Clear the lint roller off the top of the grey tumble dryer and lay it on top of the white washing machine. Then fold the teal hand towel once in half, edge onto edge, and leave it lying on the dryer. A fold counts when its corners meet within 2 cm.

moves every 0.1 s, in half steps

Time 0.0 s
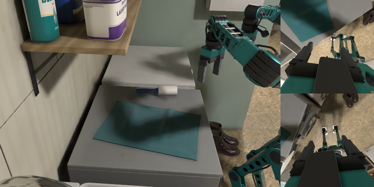C532 R633626544500600500575500566094e689586590 L575623480500600500575500566094e590578409

hold
hold
L496502499502502500500
L488504498504502499500
L480508496506504499500e497518493
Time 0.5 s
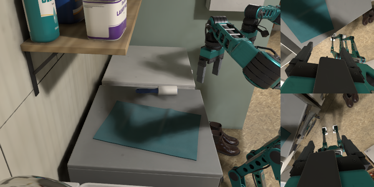C532 R633626544500600500575500566094e689586590 L574624480500600502575499566094e589580408

L474514495507508497500e498522487
L471518492509510498500e496530487
L467524494511512498500e495540485
L462530497513516498500e492546488
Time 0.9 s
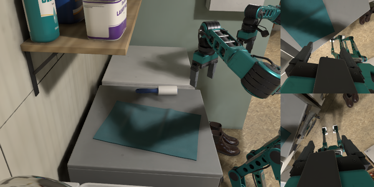C532 R633626544500600500575500566094e689586590 L569627479502600507579494561094e588587405

L460538498513520498500e489552492
L459544502513524498500e487558495
L460552509512528500500e484566501
L462560519512532500500e480566510
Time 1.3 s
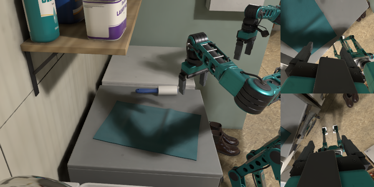C532 R633626544500600500575500566094e689586590 L560636479506598517588487546094e585600404

L466566530512536502500
Re500502500 L470570537509542504500e474566532
L475570548507548507500e472562539
L478568563506554511500e467554557
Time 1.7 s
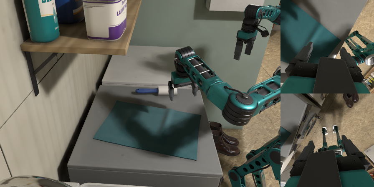C532 R633626544500600500575500566094e689586590 L553650486510597522597486518094e580614411

L486568571504556513500e467544565
L492560576501560515500e471538568
L493552578499562518500e472528574
L493544580496564522500e473512578
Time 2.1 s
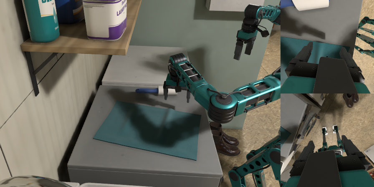C532 R633626544500600500575500566094e689586590 L549666504509598518594497467094e573623427

L493534580493564525500e477504579
L492524576490564529500e478490581
L490516571486562530500e483482580
L486504564486558530500e488476573
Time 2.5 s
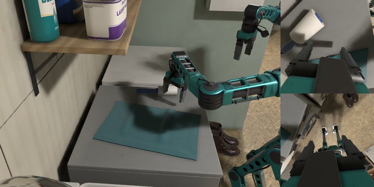C532 R633626544500600500575500566094e689586590 L547671521496600509566509426094e568621445

L482496560484554530500e493472568
L480490553484550530500e496470562
L479484547482544529500e500470553
L478480539483538527500e502468545
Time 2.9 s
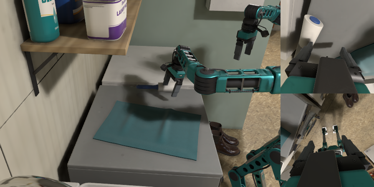C532 R633626544500600500575500566094e689586590 L544670532478598502535510407094e567615459

L482478531485534524500e503470539
L483478525488526520500e502476531
L486480520491520517500e503480525
L489486514491514513500e503490515
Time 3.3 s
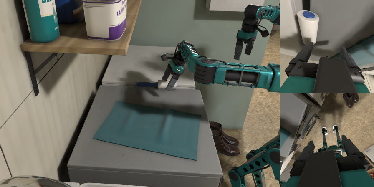C532 R633626544500600500575500566094e689586590 L539665539461592498509502400094e568609466

L492492509495508507500e502494509
Le501498506
hold
hold
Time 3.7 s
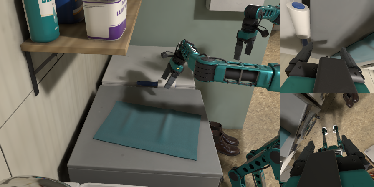C532 R633626544500600500575500566094e689586590 L538664540458591497506500400094e568608468

L501500504
L503500525500502500500
L505500550500506500493
L507500569500508500500
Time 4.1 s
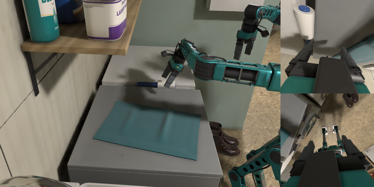C532 R633626544500600500575500566094e689586590 L539664545458591498504500400094e569608473

L508504575502508500487
L511520559
L513536537500504500496
L509546518
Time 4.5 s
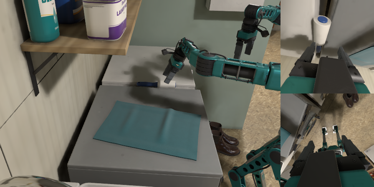C532 R633626544500600500575500566094e689586590 L541668558458591500499500400077e573611485

L501548504502500500497
L494546499
L488538498
L489538496
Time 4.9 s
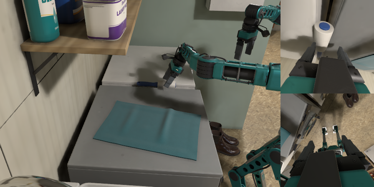C532 R633626544500600500575500566094e689586590 L541674559458590503499503400074e574615486

hold
L493524482
L494520480490498500500
L493518482
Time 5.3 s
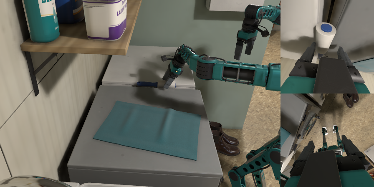C532 R633626544500600500575500566094e689586590 L540676561458590505498505400075e574616486

L496516489489498492500
L499516496487500483500
L504518499486502475500
L510520500488504469497
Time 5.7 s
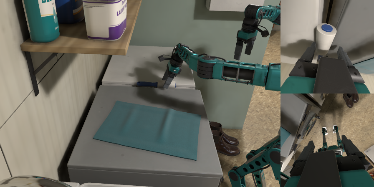C532 R633626544500600500575500566094e689586590 L541677562468595502498501400075e576617490

L510518502488504467500
L510516502491504472500
L508516500494502480500
L504516499496502489500
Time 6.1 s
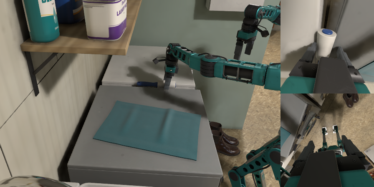C532 R633626544500600500575500566094e689586590 L542680562488599497495497400072e582618498

L502518498
L501520496
L501522496
hold
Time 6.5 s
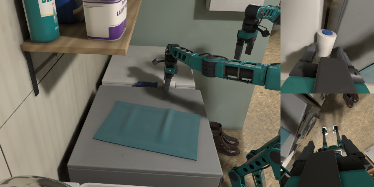C532 R633626544500600500575500566094e689586590 L543681563489599498495498400071e582619499

hold
L504510503500500500497
L504500509504502501491
L504498513
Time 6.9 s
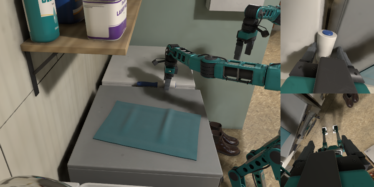C532 R633626544500600500575500566094e689586590 L543681563490599501494500400066e581619497

L504498511500500500500
L501498504500500500460
L500498500500500500460
L498498500500500500460
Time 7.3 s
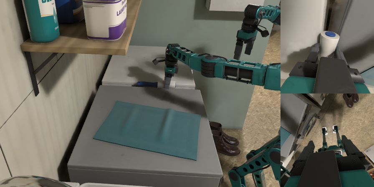C532 R633626544500600500575500566094e689586590 L543681565490599501493500400051e582619499

L498498498500500500490
L498498498500500500490
L498498498500500500490
hold
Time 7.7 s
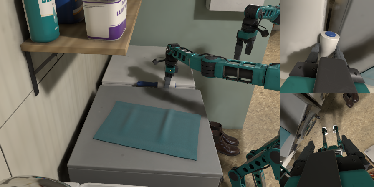C532 R633626544500600500575500566094e689586590 L543681565490599501493501400051e582619498

hold
hold
hold
L498484498
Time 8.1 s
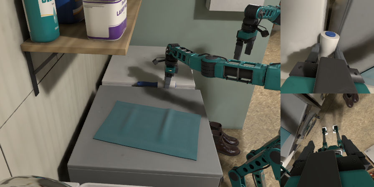C532 R633626544500600500575500566094e689586590 L543681565490599501493501400051e582619498

L498468498
L498454498e493470495
L502452502
L508448514502500500500
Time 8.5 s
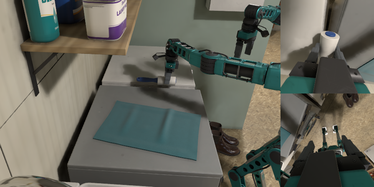C532 R633626544500600500575500566094e689586590 L543673565490599501494501400051e581614498

L519448530506502499500
L536464556515506499500
L548486576521506498500
L555498586523506498500
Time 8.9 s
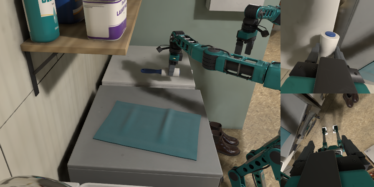C532 R633626544500600500575500566094e689586590 L550665576491599511490511401051e584611502

L553502585521508498500
L547514576519508497500
L537528562516504499500
L520536534510502500500
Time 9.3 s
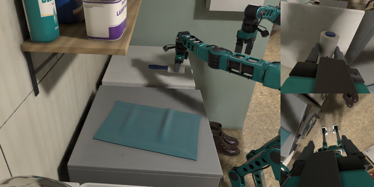C532 R633626544500600500575500566094e689586590 L561668592494597525486524404051e592614510

L506534511
L500528502
L498522500
hold
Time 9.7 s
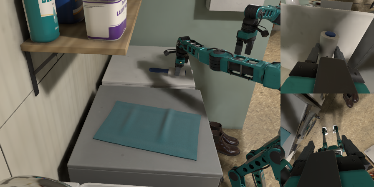C532 R633626544500600500575500566094e689586590 L561675594494596527486526405051e594618512

hold
L500500500
hold
hold
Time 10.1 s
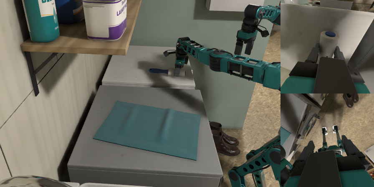C532 R633626544500600500575500566094e689586590 L561675594494596527486526404051e594618512

L500500500500500500529
hold
hold
hold
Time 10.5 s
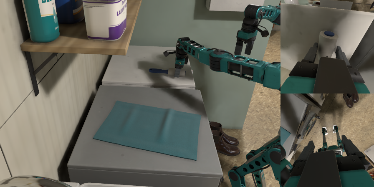C532 R633626544500600500575500566094e689586590 L561675594494596527486526404062e594618512

hold
hold
hold
hold
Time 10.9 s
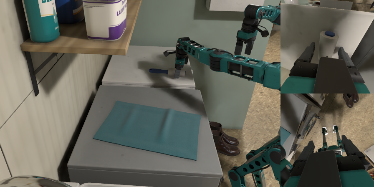C532 R633626544500600500575500566094e689586590 L561675594494596527486526404080e594618512

L501470494
L502440488e465468469
L502418480500498502500
L504418468497496506497
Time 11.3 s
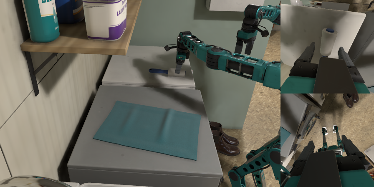C532 R633626544500600500575500566094e689586590 L562664592493596527486526404080e588612507

L504444446494488511500
L505478422491482517500
L503498409488478520497
L504506407486476522494
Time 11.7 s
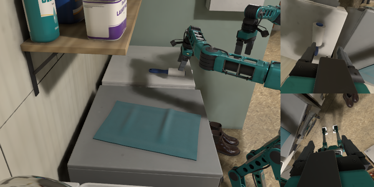C532 R633626544500600500575500566094e689586590 L563657576478596520495519402074e577608492

L504508405486476522500e472484444
L504508403486476522500
L504506403485476524500
L506506405485476524495
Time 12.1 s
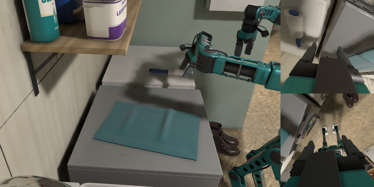C532 R633626544500600500575500566094e689586590 L564658555459591505510510401071e572605480

L506506405486474522500
L504506403486474522497
L504504403485476524500e492486470
L506504403485476524497e496466477
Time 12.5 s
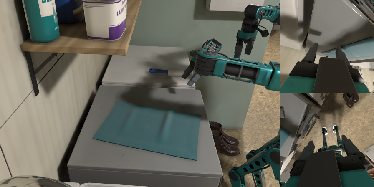C532 R633626544500600500575500566094e689586590 L565659534445582487527503404063e569604473

L508504404485474524500e502454488
L508504404485474524500e505450493
L509506402488476522500e507452493
L509514400488480518500e503474486
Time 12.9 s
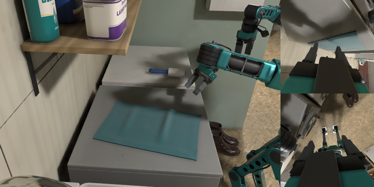C532 R633626544500600500575500566094e689586590 L567660513435570469544501410060e570594470

L509526402491486513500e495502473
L509540408495492505497
L508542424498496502497
L507534442
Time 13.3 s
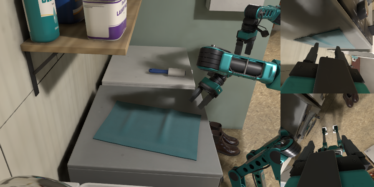C532 R633626544500600500575500566094e689586590 L569667493433564462550501413057e568596462

L506520467
L502506488
hold
hold
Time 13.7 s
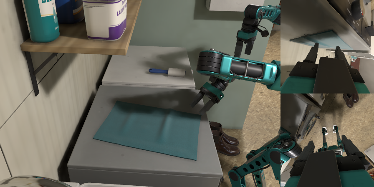C532 R633626544500600500575500566094e689586590 L570670489434564462550501413057e568598459

L499518496
L500534490
L500532490
L501522496
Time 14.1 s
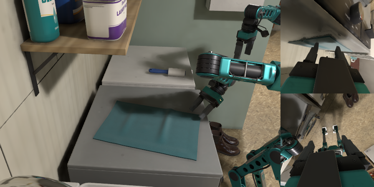C532 R633626544500600500575500566094e689586590 L570675487434564462550500413057e567601459

L500518498
L500516500
hold
hold
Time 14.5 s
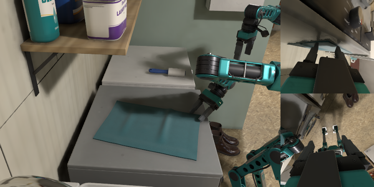C532 R633626544500600500575500566094e689586590 L570678487433564462550500413057e567602461

L500504500500500498490
L500506500500500498490
L500506500500500500490
L500506500500500500490
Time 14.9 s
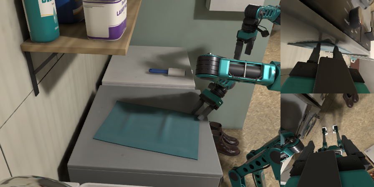C532 R633626544500600500575500566094e689586590 L570678487433564462550501413044e567603461

L500506498500500498490
L500506498500500498490
L500506498500500498490
L500506500500500498490
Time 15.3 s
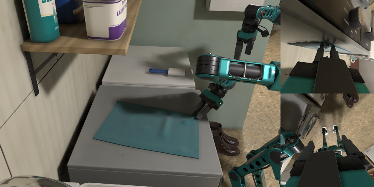C532 R633626544500600500575500566094e689586590 L570678487433564462550501413024e567603461

L498506500500500498490
L498506500500500498491
L500506498500500498493
hold
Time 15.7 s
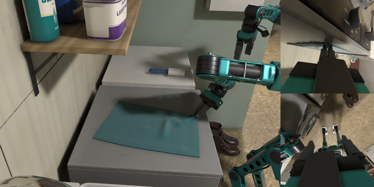C532 R633626544500600500575500566094e689586590 L570678487433564462550501413007e567603461

hold
hold
hold
hold
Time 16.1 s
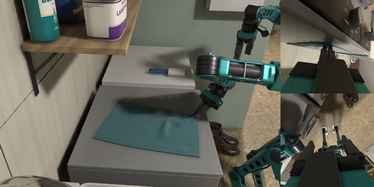C532 R633626544500600500575500566094e689586590 L570678487433564462550501413007e567603461

hold
hold
hold
hold
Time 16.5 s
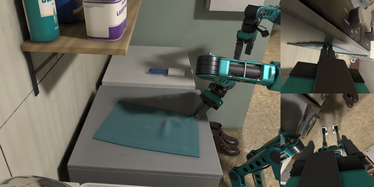C532 R633626544500600500575500566094e689586590 L570678487433564462550501413007e567603461

hold
hold
hold
hold
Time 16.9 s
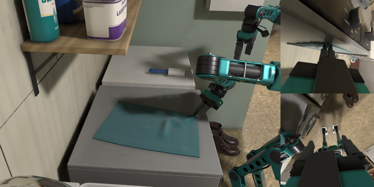C532 R633626544500600500575500566094e689586590 L570678487433564462550501413007e567603461

hold
hold
hold
hold
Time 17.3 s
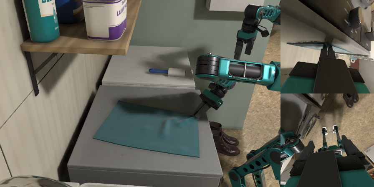C532 R633626544500600500575500566094e689586590 L570678487433564462550501413007e567603461

hold
hold
hold
hold
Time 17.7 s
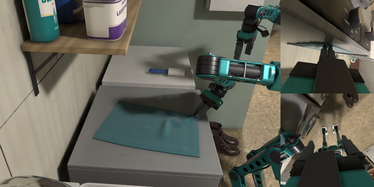C532 R633626544500600500575500566094e689586590 L570678487433564462550501413007e567603461

hold
hold
hold
hold
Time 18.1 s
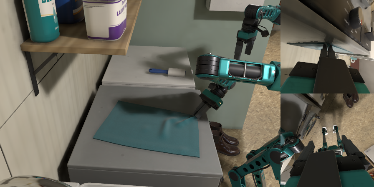C532 R633626544500600500575500566094e689586590 L570678487433564462550501413007e567603461

hold
hold
hold
hold
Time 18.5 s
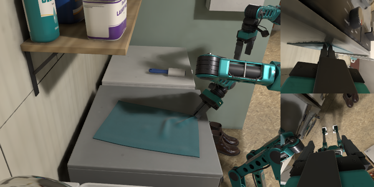C532 R633626544500600500575500566094e689586590 L570678487433564462550501413007e567603461

hold
hold
hold
hold
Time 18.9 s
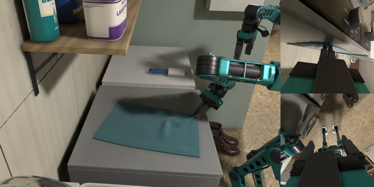C532 R633626544500600500575500566094e689586590 L570678487433564462550501413007e567603461

hold
hold
hold
hold
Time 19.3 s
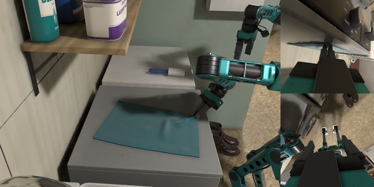C532 R633626544500600500575500566094e689586590 L570678487433564462550501413007e567603461

hold
hold
hold
hold
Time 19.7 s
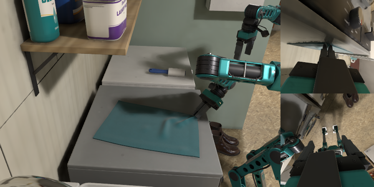C532 R633626544500600500575500566094e689586590 L570678487433564462550501413007e567603461

hold
L498496491503494493500
L495484485509486485500
L494474480512480482495
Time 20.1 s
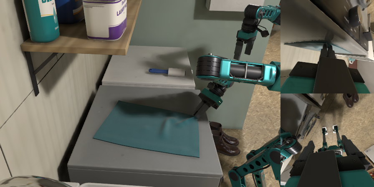C532 R633626544500600500575500566094e689586590 L569677485439568461554501416006e567601455

L494466478514476480500
L495470475516474481500
L495478473516474481500
L493482470518476481500
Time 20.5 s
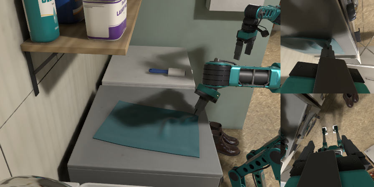C532 R633626544500600500575500566094e689586590 L568670480457581460569501428004e569599438

L493482470518476483500
L494484468517474485500
L492486466519474485500
L493488464521474486500
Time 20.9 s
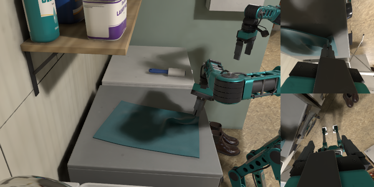C532 R633626544500600500575500566094e689586590 L567667474473590465580501440004e575603419

L493490462521474486500
L493490462521474488500
L493492462520474490500
L493494460522474490500
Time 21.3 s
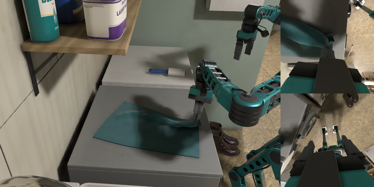C532 R633626544500600500575500566094e689586590 L565664465490597479591501459004e585611404

L493496460522474490500
L493498460522474492500
L491498460523474494500
L493500462523474494500
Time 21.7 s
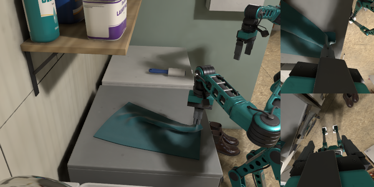C532 R633626544500600500575500566094e689586590 L564664456499600496597501478003e598621393

L493502462523474494500
L493504462525476497500
L493506464525474499500e563522471
L493508464524474501500
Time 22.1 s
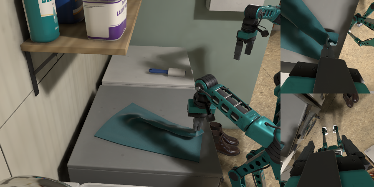C532 R633626544500600500575500566094e689586590 L562665448500599515600500497003e611628387

L494508466524474501500
L494508468524474503500
L494512468524474503500
L493514470526474505500
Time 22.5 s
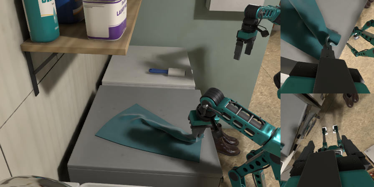C532 R633626544500600500575500566094e689586590 L561667440494594533599500516003e624634384

L495516475526474505500e558542505
L494518477523474506500
L494522477523474506500e556526505
L496526481523476508500e560504497
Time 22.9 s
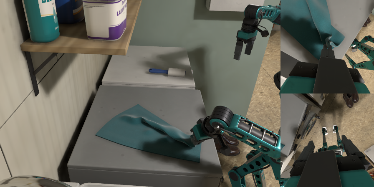C532 R633626544500600500575500566094e689586590 L560671435482586548594500535003e637642385

L497528485520478510500e557450476
L498524487519480510500e545416468
L498520487515484507500e527420475
L498512491507490503500e515452487
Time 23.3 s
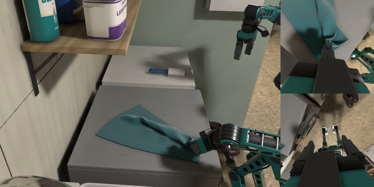C532 R633626544500600500575500566094e689586590 L559676432469577556588500548003e647629380

L499506496e501482496
hold
hold
L500504498500500500515
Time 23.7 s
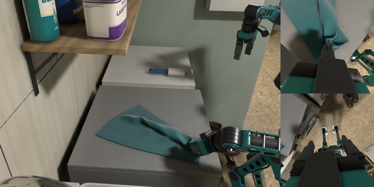C532 R633626544500600500575500566094e689586590 L559676431468576556587500550003e647627380

hold
hold
L500500502498500498500
hold
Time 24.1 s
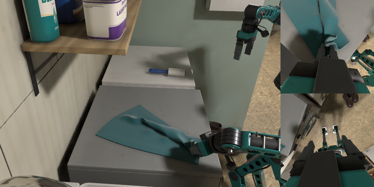C532 R633626544500600500575500566094e689586590 L559677431468576556587500550018e647627380

hold
hold
hold
hold
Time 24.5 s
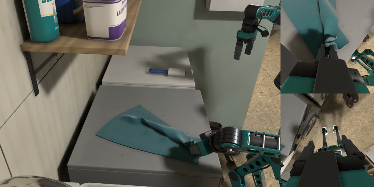C532 R633626544500600500575500566094e689586590 L559676431468576556587500550018e647627380

hold
hold
hold
hold
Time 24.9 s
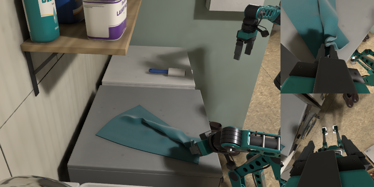C532 R633626544500600500575500566094e689586590 L559676431468576556587500550018e647627380

hold
hold
hold
hold
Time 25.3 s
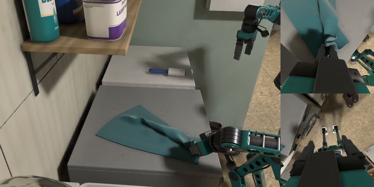C532 R633626544500600500575500566094e689586590 L559676431468576556587500550018e647627380

hold
hold
hold
hold
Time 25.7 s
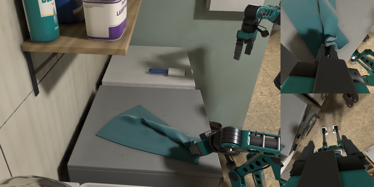C532 R633626544500600500575500566094e689586590 L559676431468576556587500550018e647627380

hold
hold
hold
hold
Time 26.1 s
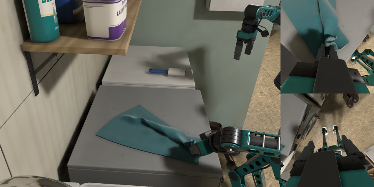C532 R633626544500600500575500566094e689586590 L559676431468576556587500550018e647627380

hold
hold
hold
hold
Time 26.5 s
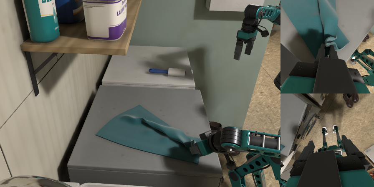C532 R633626544500600500575500566094e689586590 L559676431468576556587500550018e647627380

hold
hold
hold
hold
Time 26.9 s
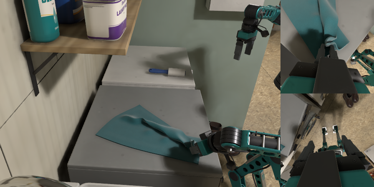C532 R633626544500600500575500566094e689586590 L559676431468576556587500550018e647627380

hold
hold
hold
hold
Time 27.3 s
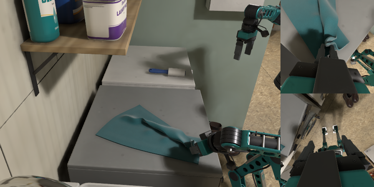C532 R633626544500600500575500566094e689586590 L559676431468576556587500550018e647627380

hold
hold
hold
hold
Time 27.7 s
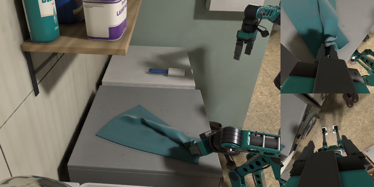C532 R633626544500600500575500566094e689586590 L559676431468576556587500550018e647627380

hold
hold
hold
hold
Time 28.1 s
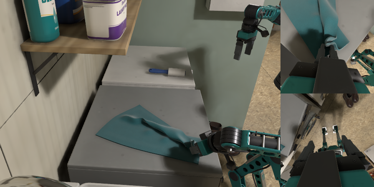C532 R633626544500600500575500566094e689586590 L559676431468576556587500550018e647627380

hold
hold
hold
hold
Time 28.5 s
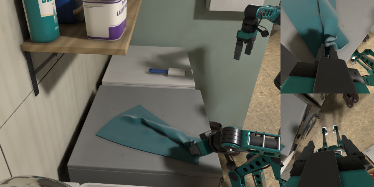C532 R633626544500600500575500566094e689586590 L559676431468576556587500550018e647627380

hold
L502500500500500500515
L502498498e500490498
L505496493496500499523e499468494
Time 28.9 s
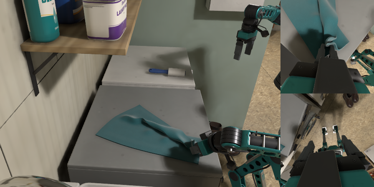C532 R633626544500600500575500566094e689586590 L559676431468577556587500550019e647626379

L514494482487500493500e494444491
L521494474478500488526e492432490
L526492468472500485500e493432493
L524482470471496482513
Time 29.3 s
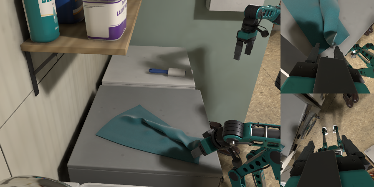C532 R633626544500600500575500566094e689586590 L564675426475586544587500550054e645612378

L512466482471492480500
L502454492471490480504
L496448497473486483500
L488450508475482483503
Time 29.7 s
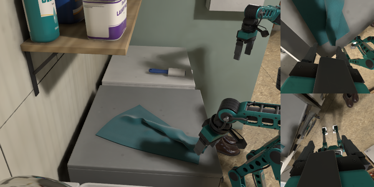C532 R633626544500600500575500566094e689586590 L565665423485596522582499557063e638599378

L474460528481480484500
L460474549486476489500
L448490569493470495500e401504526
L440500580498468498500e396516535
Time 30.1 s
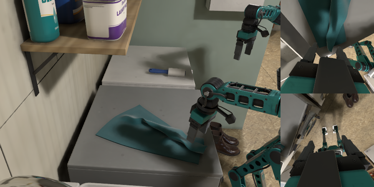C532 R633626544500600500575500566094e689586590 L557659433491599509570500571066e619595383

L437502584500468498500e398522542
L438502582498468498500e404532547
L439502582498468498500
L439502582500468498500
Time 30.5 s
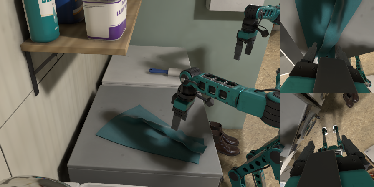C532 R633626544500600500575500566094e689586590 L543660451491599506551499586066e597601393

L439502582500468498500
L437500584498470500500
L437500584498470500500
L439502582498468500500
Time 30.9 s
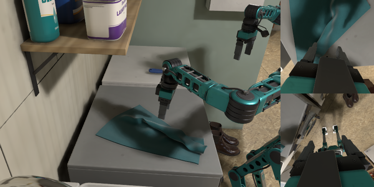C532 R633626544500600500575500566094e689586590 L529660470492600503529499596066e580611411

L439502582500468500500
L439506582500472500500
L440516580498478500500e465518607
L440530578500486500500e473512609
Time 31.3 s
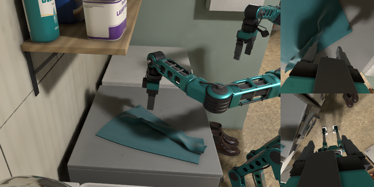C532 R633626544500600500575500566094e689586590 L516662488494600501508500600066e569617434

L443542573e482512606
L449546564e491510602
L458540551
L471528535499500504500
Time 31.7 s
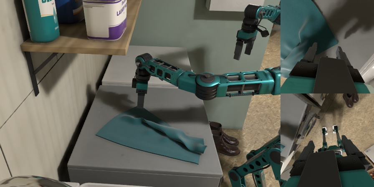C532 R633626544500600500575500566094e689586590 L505671502494600501505499600066e567619457

L485512513
hold
hold
L498500500
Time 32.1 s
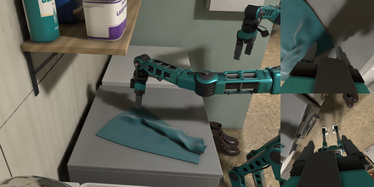C532 R633626544500600500575500566094e689586590 L504673504493600501505500600066e568619461

hold
hold
L500516498500504500500
L499532496500506500500
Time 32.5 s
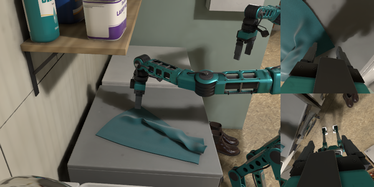C532 R633626544500600500575500566094e689586590 L504674504493600500506500600066e568620461

L499534496
L500524498500502500500
L500518500
L500514500
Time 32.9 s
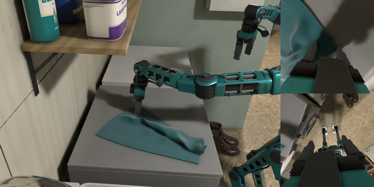C532 R633626544500600500575500566094e689586590 L503680503493600501508500600066e568622461

hold
hold
L499506494500500498490
L499506485500500498490
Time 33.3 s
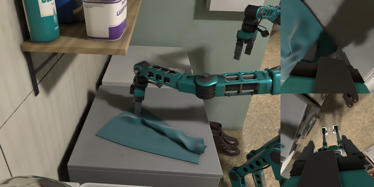C532 R633626544500600500575500566094e689586590 L503680503493600501508500600066e568623461

L499506482500500500490
L499506484500500500490
L497506483500500500490
L499506484502500500490
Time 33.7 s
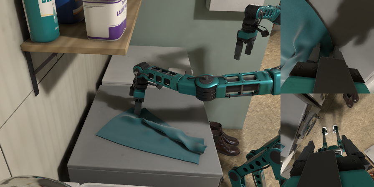C532 R633626544500600500575500566094e689586590 L503680500493600500508500600046e568623458

L499506482500500500490
L499506484500500500490
L497506483500500500490
L499506485500500498490
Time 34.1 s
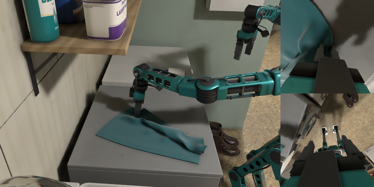C532 R633626544500600500575500566094e689586590 L503680497493600501508500600025e568623455

L500506490500500498490
L501506496500500500491
L500506498500500500492
L500506500500500500495
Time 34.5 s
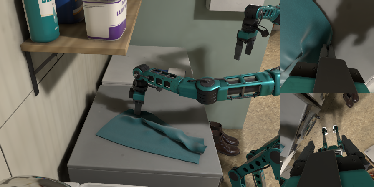C532 R633626544500600500575500566094e689586590 L503680495493600501508500600007e568623454

hold
hold
L496478497499506506500
L490450490500512512500
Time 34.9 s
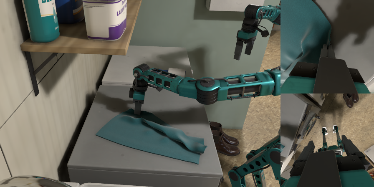C532 R633626544500600500575500566094e689586590 L503680495492600500509500600005e568623452

L480434478499516516500
L470436468498520520500
L457446457496520520500
L449458447496520520500e502476468
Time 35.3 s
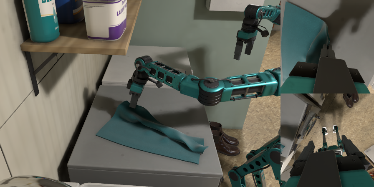C532 R633626544500600500575500566094e689586590 L497667489479598501521503598005e568618444

L444470442496518520500
L442480440494518519500
L443492438494518521500
L441500438493516525500
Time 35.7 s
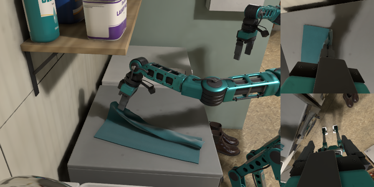C532 R633626544500600500575500566094e689586590 L485661477466594502534511594005e568615439

L443510438493516527500
L444520442491518527500
L451538450489520524500
L459552458488518520500
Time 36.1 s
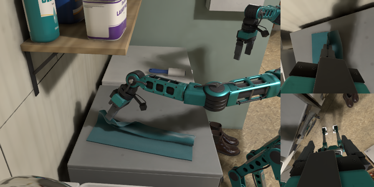C532 R633626544500600500575500566094e689586590 L472665462447585502544525586005e570618434

L475556473489516514500
L486550487492512509500
L495530495495506503500
hold
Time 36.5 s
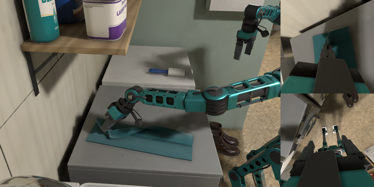C532 R633626544500600500575500566094e689586590 L468675458441581502549534581005e570622435

hold
hold
hold
hold
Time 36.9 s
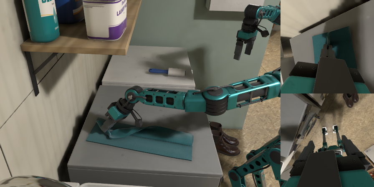C532 R633626544500600500575500566094e689586590 L468675458441581502549534580005e570622435

hold
hold
hold
hold
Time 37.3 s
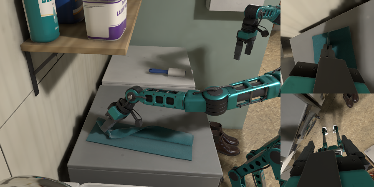C532 R633626544500600500575500566094e689586590 L468675458441581502549534581005e570622435

L497498495498500500510
L495494493500500500525
L494490491
L492488486500500500529
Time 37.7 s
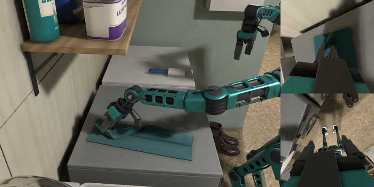C532 R633626544500600500575500566094e689586590 L467674457441581502549534581025e570622436

L492488488
L494482489500500500519
L500460492
L507440497
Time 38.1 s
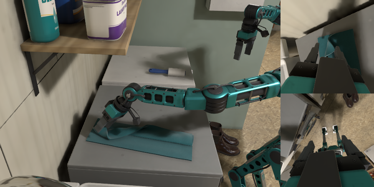C532 R633626544500600500575500566094e689586590 L466671455442581502549533581053e570620435

L519432508502494492500
L531438518505488483491
L541464530508484477500
L544490535509480473481e494482521
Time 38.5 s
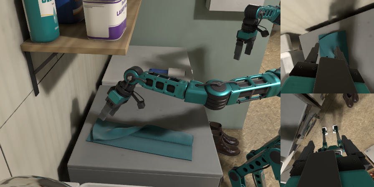C532 R633626544500600500575500566094e689586590 L471657457448586501546527584053e569615434

L545500539510480471500
L546498537512480470483
L548498538512480470500
L544498535510480471494
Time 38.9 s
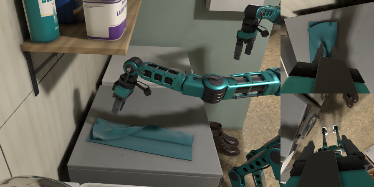C532 R633626544500600500575500566094e689586590 L483656466470596502535509593026e568612441

L537500531508482477500
L530500524507486483500
L516500513504494491500
L505500505501498496500
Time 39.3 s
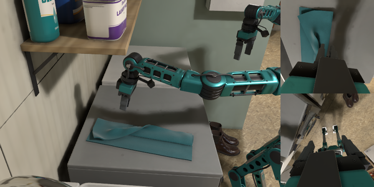C532 R633626544500600500575500566094e689586590 L489656471482598505526500596020e567612445

L500500500
hold
L502500500498500500503
L512504500490500500500
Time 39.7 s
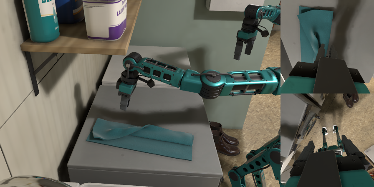C532 R633626544500600500575500566094e689586590 L489656472483599504526500597022e567612445

L525508499480500500503
L535510497471498501500
L543512500467496502503
L545512500465496501500
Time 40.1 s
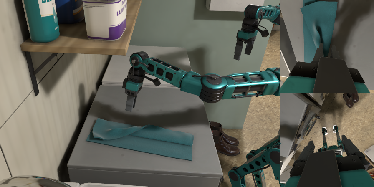C532 R633626544500600500575500566094e689586590 L495658472483598488525516596028e568614441

L545510498464496499503
L545508500464498499500
L544510502464498499503
L545510500465496500500
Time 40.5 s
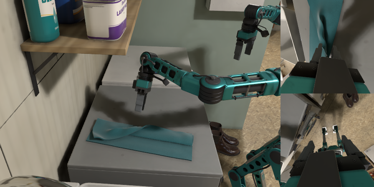C532 R633626544500600500575500566094e689586590 L506660472483589458522545586034e568615443

L545510500465496501500
L545516498465498503500
L542524496465498503505e499506518
L540530491464498505500e499498518
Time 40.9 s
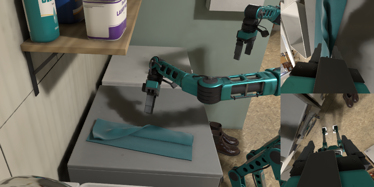C532 R633626544500600500575500566094e689586590 L516664471482574435519567572039e567618446

L538530493466500508500e498488520
L532526494472500507500e498484522
L523520494481500504500e498488520
L513512496489500502500e500492512
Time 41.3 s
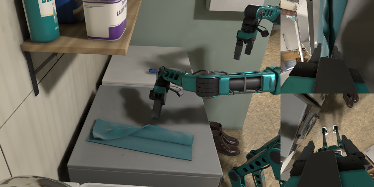C532 R633626544500600500575500566094e689586590 L522669470478559422515581557039e567615451

hold
hold
hold
L489504492
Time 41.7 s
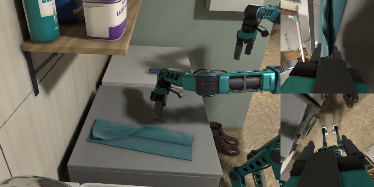C532 R633626544500600500575500566094e689585590 L523670470478556420515583554039e567615452

L479510482
L478510475
L483508474
L489504471
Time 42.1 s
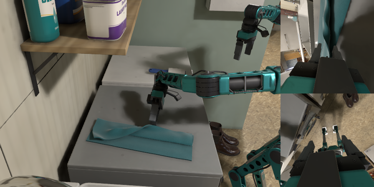C532 R633626544500600500575500566094e689585590 L519672465478556420515583554039e567615450

L493502470
L500500469
L506500471
L519498477
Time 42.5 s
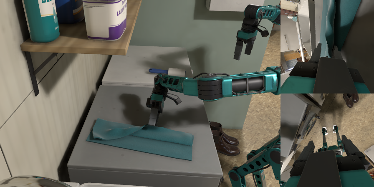C532 R633626544500600500575500566094e689585590 L519672458478556420515583554039e567615444

L532498484500498500497
L539498485
L539498485500500500495
L539500487
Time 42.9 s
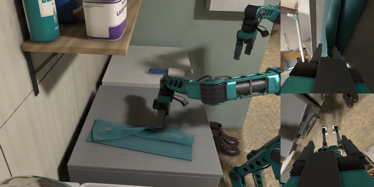C532 R633626544500600500575500566094e689585590 L527672455478557421515582555034e569614437

L539500487e505488476
L539500489e504482480
L539500489502498498496e503482482
L539502489e503482482
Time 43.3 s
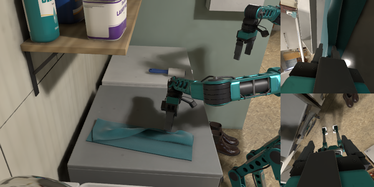C532 R633626544500600500575500566094e689586590 L535672452478557421515582555030e570611432

L534502490e505490483
L522500494e502494490
hold
hold
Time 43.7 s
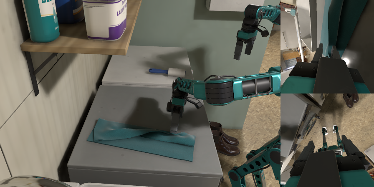C532 R633626544500600500575500566094e689586590 L540672451479557421515582556030e570610430

hold
hold
L500500500
hold
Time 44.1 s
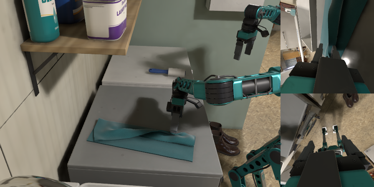C532 R633626544500600500575500566094e689586590 L540672451479557421515582556030e570610430

hold
L513502494
Re500500500 L527502489e505492485
L532502484e506490481
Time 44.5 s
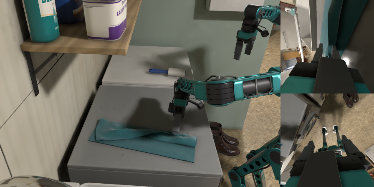C532 R633626544500600500575500566094e689586590 L543672450479557421515582556030e571609429

Re502498500 L532502484502500500500e508492479
L530502479504500499500e511496474
L528498479505500497500e515500466
L527498477505500497500e517500467
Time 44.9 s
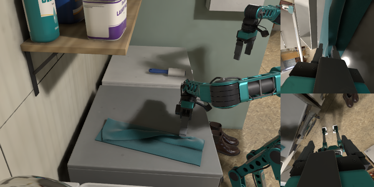C532 R633626544500600500575500566094e689585590 L550672446479560423516580558030e573608423

L523498478504500499500e516500468
L515500487e512500482
Le505498495
hold
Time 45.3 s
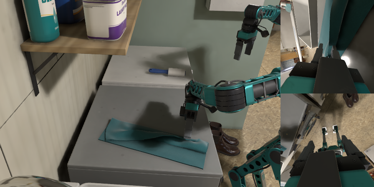C532 R633626544500600500575500566094e689585590 L553672443479561424516579559030e575608418

hold
hold
hold
L501492504511500498500
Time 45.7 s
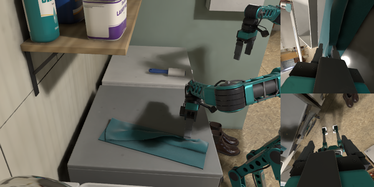C532 R633626544500600500575500566094e689585590 L553672443479561424516579559030e575608418

L502486509522500494503
L504482509528500491500
L502480509532500492506
L503480507534500490500
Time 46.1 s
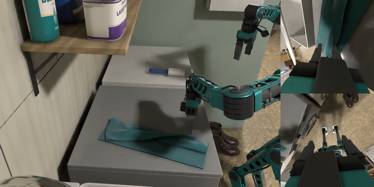C532 R633626544500600500575500566094e689585590 L554668445483577438520564574037e581609409

L502480502534500490503
L502480500534498490500
L502482500534496494504
L506490499524488503500
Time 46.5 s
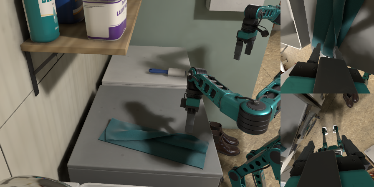C532 R633626544500600500575500566094e689585590 L554665445488590458523544587043e590614399

L513498496514476511504
L517502495510470514500
L517504495509470516503
L518506493507470518500
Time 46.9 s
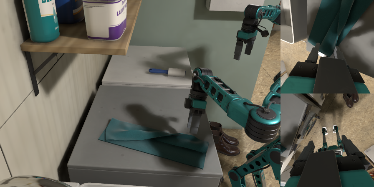C532 R633626544500600500575500566094e689585590 L557664444487593467500533594051e594617395

L516506493507468518503e517496487
L515506495507468518500e517496485
L517506495507470518504
L517504495507470516500
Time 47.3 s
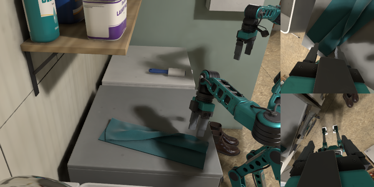C532 R633626544500600500575500566094e689585590 L561665443482593468473527593058e598617392

L518504493507470516504e516496489
L515504495507470518500e514494490
L517506495507470518503e517500487
L517506495507470516500e514498490
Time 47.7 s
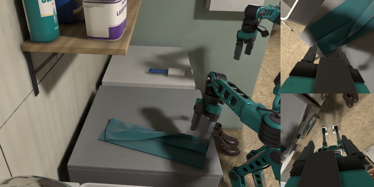C532 R633626544500600500575500566094e689586590 L565666442477592468450517585065e602617390

L518504493507470516503e514488489
L516504493507470516500e514494490
L515504495507470516500
L513504494506474513500
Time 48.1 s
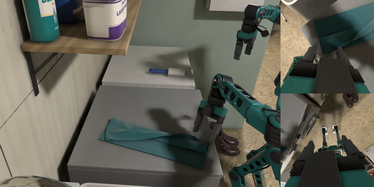C532 R633626544500600500575500566094e689585590 L568667440473591468430505571068e605616388

L511504496504482511500
L507502497503490507500
L502500498502496502503
L500500500
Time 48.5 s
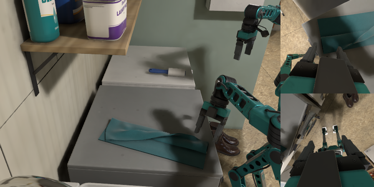C532 R633626544500600500575500566094e689585590 L570668440471590467424499565068e606616387

hold
hold
hold
L493500507496508491496
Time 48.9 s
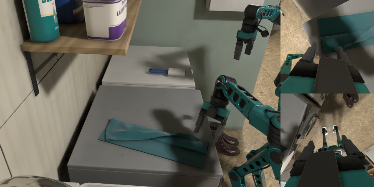C532 R633626544500600500575500566094e689585590 L570668440471590467424499565071e606616387

L486498511491516484491
L481498515488520479500
L480498519486522477494
L478496518486524475500
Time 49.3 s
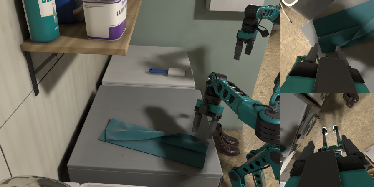C532 R633626544500600500575500566094e689585590 L566668443480591463435516574056e597614393

L476496518486524475495
L476498518486524475500
L478498520486524475495
L478496518486524477500
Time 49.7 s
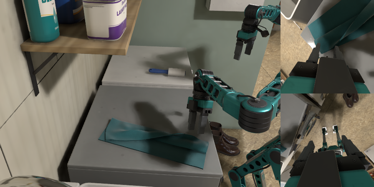C532 R633626544500600500575500566094e689585590 L561667447490589456454535582046e588611401

L476496518486524477495
L476496518486526475500
L476496518486526475494
L476496518486524475500
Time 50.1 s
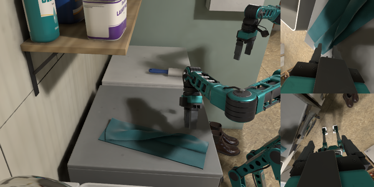C532 R633626544500600500575500566094e689585590 L557666450497586449476549584037e580609410

L479498516486522477495
L484508507481516482500
Re500500500 L490520498476510489500e477494545
L494526491478506496500e483496533
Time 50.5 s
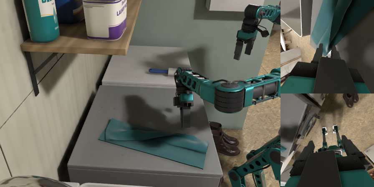C532 R633626544500600500575500566094e689585590 L552668453502577436497564577030e574608420

L498524487486502499500
L501524484492500500500
L501522482498500502497
L501520482500500500497
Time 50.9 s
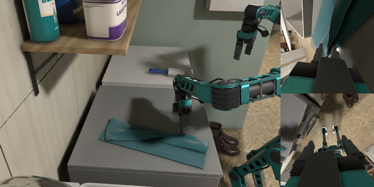C532 R633626544500600500575500566094e689585590 L552673449502572431498569572030e574609422

L499518482500500500497
L500510490
L501502496
hold
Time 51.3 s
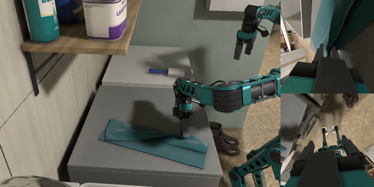C532 R633626544500600500575500566094e689585590 L552675447502572430498570572027e574610420

L500500500
hold
hold
L500502502500500500487
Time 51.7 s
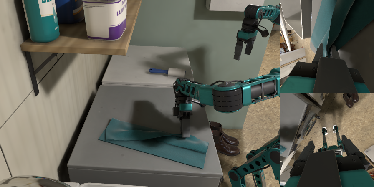C532 R633626544500600500575500566094e689585590 L552675447502572431498569572027e574610420

L499504504500500500473
L501508506
L500508508
hold
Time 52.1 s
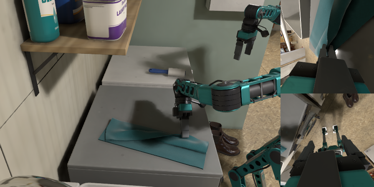C532 R633626544500600500575500566094e689585590 L552677448502572430498570572006e574610422

L500502502
hold
hold
hold
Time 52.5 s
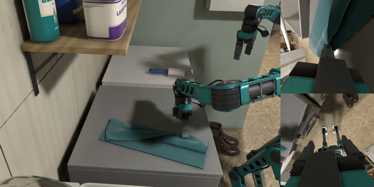C532 R633626544500600500575500566094e689585590 L552677448502572431498570572003e573610422

L500488498510502500500
L498474498520506500500
L497464495529510499500
L497460493533512500500
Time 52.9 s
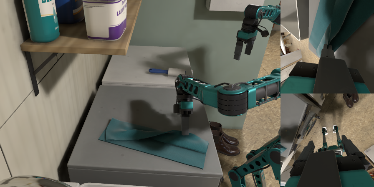C532 R633626544500600500575500566094e689585590 L552672448499581441501559581003e578609414

L494466489533510498500
L492474486533510496500
L491478484533510496500
L491480484535510497500
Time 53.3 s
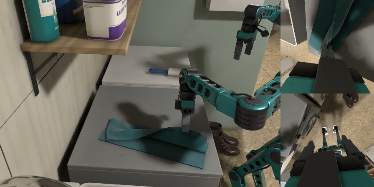C532 R633626544500600500575500566094e689585590 L550666445497593463509537593003e588611401

L491478484536510495500
L491478484534510494500e543528466
L491484482533508496500e540526471
L492492480534508494500e540522473
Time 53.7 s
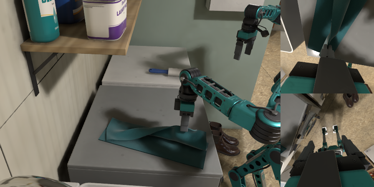C532 R633626544500600500575500566094e689585590 L548661441498599489517511598003e598616393

L490500478534510492500e535520478
L488508477534510492500e532518482
L489514473532508492500e527520487
L489514473534508492500
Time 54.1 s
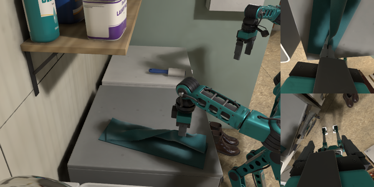C532 R633626544500600500575500566094e689585590 L546662436505599515523485596003e605620389

L489514473534508492500
L489516473532510492500
L490522476532508492500
L492532478532506490500
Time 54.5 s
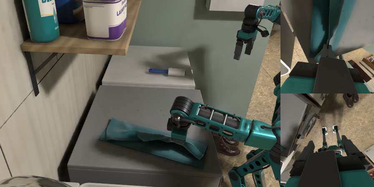C532 R633626544500600500575500566094e689586590 L544666430512591539528459587003e607623388

L492536480531506490500
L492536480528506491500
L493530482526504493500
L494524487520502494500
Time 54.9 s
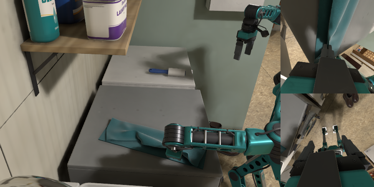C532 R633626544500600500575500566094e689586590 L542674426520579557527439575003e604625390

L498514491511502496500
hold
hold
hold
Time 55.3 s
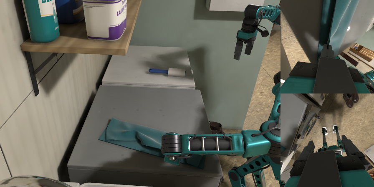C532 R633626544500600500575500566094e689586590 L542676425522576561527435571003e603625391

L502504498
L503510496504500499500
L503512494505500497500e501510504
L503508494505500497511
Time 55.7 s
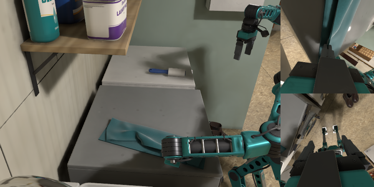C532 R633626544500600500575500566094e689586590 L542677424523575562526434570003e603627391

L504502499
L504496503502500500522
L503492507
L501488504500500500526
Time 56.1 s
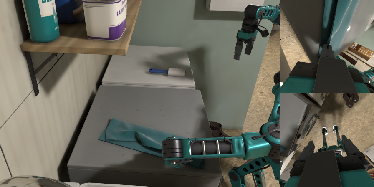C532 R633626544500600500575500566094e689586590 L543677425523574563526433569003e603627391

L498476491
L490464480498500500526
L483458481489500504500
L478456490480500508514
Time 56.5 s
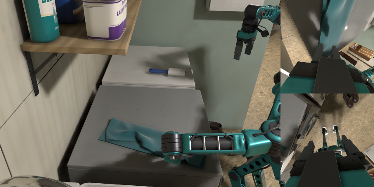C532 R633626544500600500575500566094e689586590 L541670422522577560527436572034e602624391

L474454497474500509500
L468454506469500510506
L458462529465500512500
L450470549465500514506
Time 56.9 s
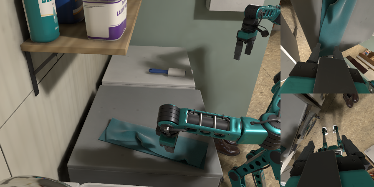C532 R633626544500600500575500566094e689586590 L534660424515590541531456584045e598619393

L444472560467500514500
L441474562467500512505
L441474562467500512500
L444476560467500514504
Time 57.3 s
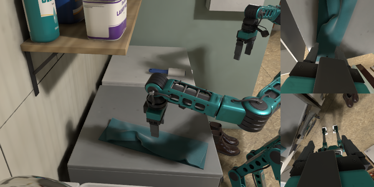C532 R633626544500600500575500566094e689585590 L521654437507598517534482592056e586611403

L453478552471500511500
L464482538480500508500
L480490521489500506500
hold
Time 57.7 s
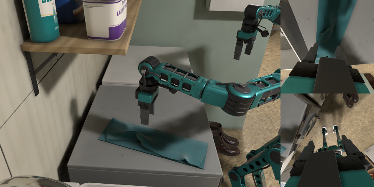C532 R633626544500600500575500566094e689585590 L513650446500600500535500594060e578606413

hold
hold
hold
L485504501505506507500
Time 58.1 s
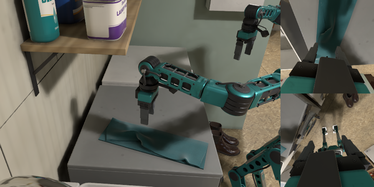C532 R633626544500600500575500566094e689586590 L513651446500600500535500594060e578606413

L469510504510510514503
L458514506513514519500
L452514507516516523500
L449514509518518524500
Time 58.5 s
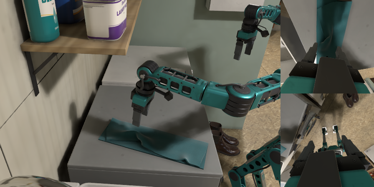C532 R633626544500600500575500566094e689586590 L504653447487599510544497590063e579607412

L449514509518518524500
L449514511516518525500
L451514509516518525504
L451514509517518526500
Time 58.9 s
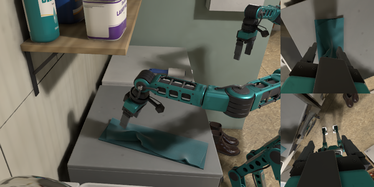C532 R633626544500600500575500566094e689586590 L493656449472593525557495582067e579608412

L449514509517518526500
L451512509518518524500
L451514511518516524500
L453522509516516523500
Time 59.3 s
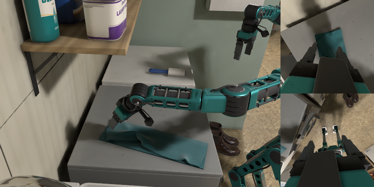C532 R633626544500600500575500566094e689586590 L482659451460582541568496573067e577609415

L458532508514514523503e479510535
L473542503507508516500
L490546500
L500532500
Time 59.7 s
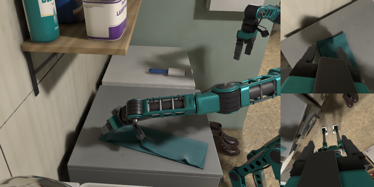C532 R633626544500600500575500566094e689585590 L476668452454574549573500568070e574612422

L500510500502500500500
L500500500
hold
hold
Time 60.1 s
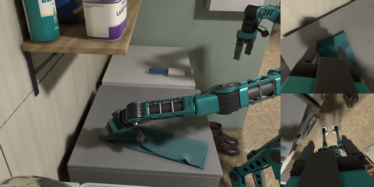C532 R633626544500600500575500566094e689585590 L476669452454574550573500568070e573613422

hold
hold
L503514496
L505528495
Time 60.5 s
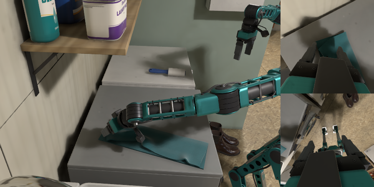C532 R633626544500600500575500566094e689585590 L476670452454574550573500568070e573613422

L505530497
L504526499
L502522498
L502518500500500500486
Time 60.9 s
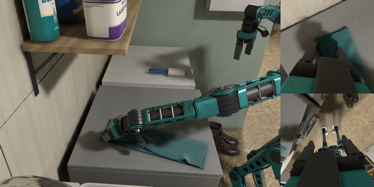C532 R633626544500600500575500566094e689585590 L477677451454574550573500568070e573616423

L505510505
L509504508498502500472
L510502510
L512504510500500500490
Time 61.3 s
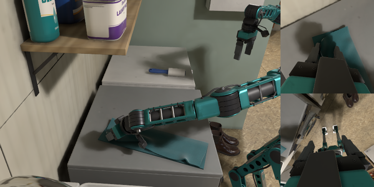C532 R633626544500600500575500566094e689585590 L479678453455574550574500567045e574615421

L513502509500500500490
L512502510500500500490
L512502512500500500490
L512502512498500500490
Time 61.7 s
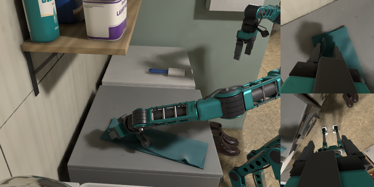C532 R633626544500600500575500566094e689585590 L482677455454574550574500568044e576614417

L512502510
L512502510
hold
L502502502500500500490
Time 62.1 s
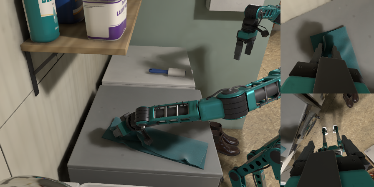C532 R633626544500600500575500566094e689585590 L484677457454574549573500568034e577613415

L500504500500500500490
L502502500500500500490
L500502500500500500490
L498504498500500500490
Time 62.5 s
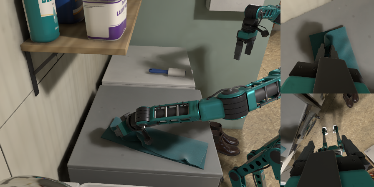C532 R633626544500600500575500566094e689585590 L484677457454574550573500568019e577613415

L500502500500500500490
L500502500498500500493
L498502498498500500495
hold
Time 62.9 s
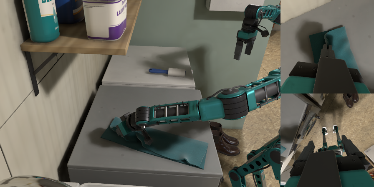C532 R633626544500600500575500566094e689585590 L484677457454574549573500568005e577613415

hold
L497484504494502501500
L495464507485504503500
L490452510481506504490
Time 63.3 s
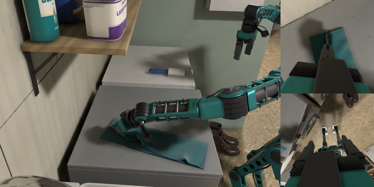C532 R633626544500600500575500566094e689585590 L483674458454576546574504567004e577611415

L486452511478508506500
L481464515475508505500
L477482512473508505500
L478512506475508503500
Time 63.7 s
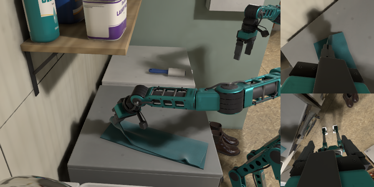C532 R633626544500600500575500566094e689585590 L480666460454582534578519560004e574610420

L482536499479508502500
L489546494
L496544491496502501500
L499526494
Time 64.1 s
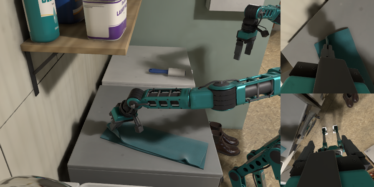C532 R633626544500600500575500566094e689585590 L477675459455585528580525555004e572612426

L498508498
hold
hold
L496498497500500500511
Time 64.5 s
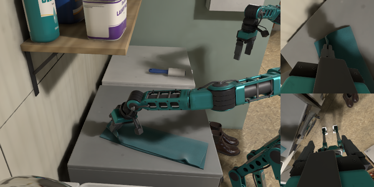C532 R633626544500600500575500566094e689585590 L477676459455585528580525555004e572613427

L493494495500500500526
L489492494
L489490494500502500537
L489488494
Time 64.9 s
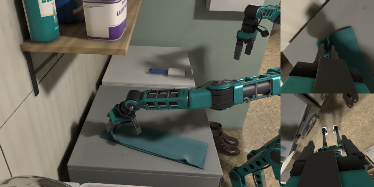C532 R633626544500600500575500566094e689585590 L475674458455585528580525555026e571613429

L489484492500500500528
L497464493
L507442493500498500516
L523436488497490493500
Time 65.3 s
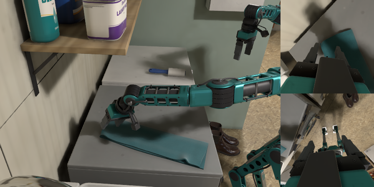C532 R633626544500600500575500566094e689585590 L474666456455585528580525555060e571610427

L538446485497482485500
L544468484496476481500
L544488482494474477500
L546498482495474475500
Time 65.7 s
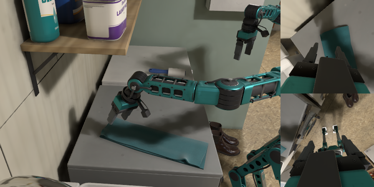C532 R633626544500600500575500566094e689585590 L483658453463591518572516567060e574607421

L548500485496472477500
L548498485496472477500
L548498483494474477500
L548498485494474477500
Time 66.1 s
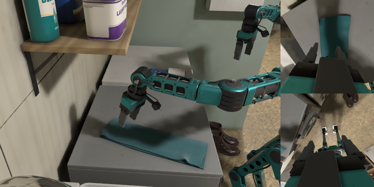C532 R633626544500600500575500566094e689585590 L494658449477597508559507580060e575606418

L548496485496474477500
L548496485496474477500
L545498486494474477500
L539498489496478479500
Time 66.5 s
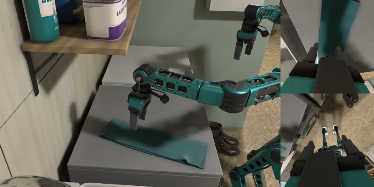C532 R633626544500600500575500566094e689585590 L504657446493600502542501591060e576606416

L530498492497484485500
L517498495498490491500
hold
L500500500
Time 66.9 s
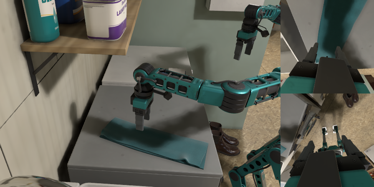C532 R633626544500600500575500566094e689585590 L509657444500600500534500594060e576606416

hold
L504500499
L524498490
L549496479500500500504
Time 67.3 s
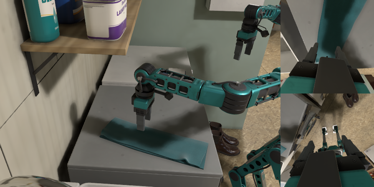C532 R633626544500600500575500566094e689585590 L511657444500600500534500594060e578606414

L571492469
L586490466500500500504
L592492465
L593492463
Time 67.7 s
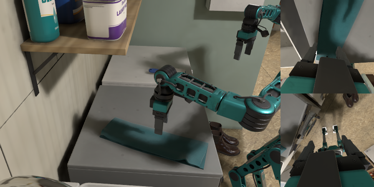C532 R633626544500600500575500566094e689585590 L528655437499600500534500594065e591611398

L593492463e569530446
L591492462500500498504e573526451
L590494464e576504453
L588494464e580482456
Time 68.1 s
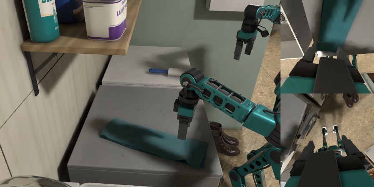C532 R633627544500600500575500566094e689585590 L549653429499600500534500594069e607615387

L573492471e570474466
L555494478e555478478
L529496489e529484489
L509500496
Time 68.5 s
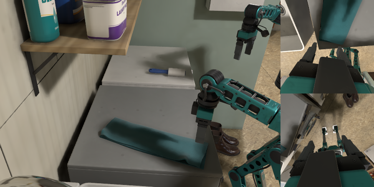C532 R633626544500600500575500566094e689585590 L561652424499600500534500594069e619610381

hold
L500500500
hold
hold
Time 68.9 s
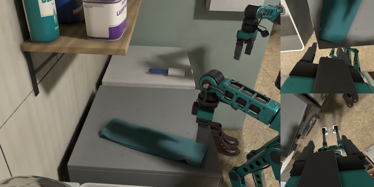C532 R633626544500600500575500566094e689585590 L561652424500600500534500594069e620610381

hold
hold
hold
hold
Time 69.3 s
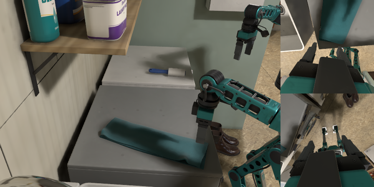C532 R633626544500600500575500566094e689585590 L561652424500600500534500594069e619610381

hold
hold
hold
hold
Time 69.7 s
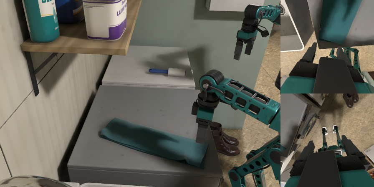C532 R633626544500600500575500566094e689585590 L561652424500600500534500594069e619610381

hold
hold
hold
hold
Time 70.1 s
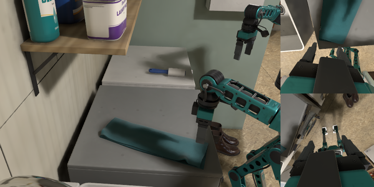C532 R633626544500600500575500566094e689585590 L561652424500600500534500594069e619610381

done
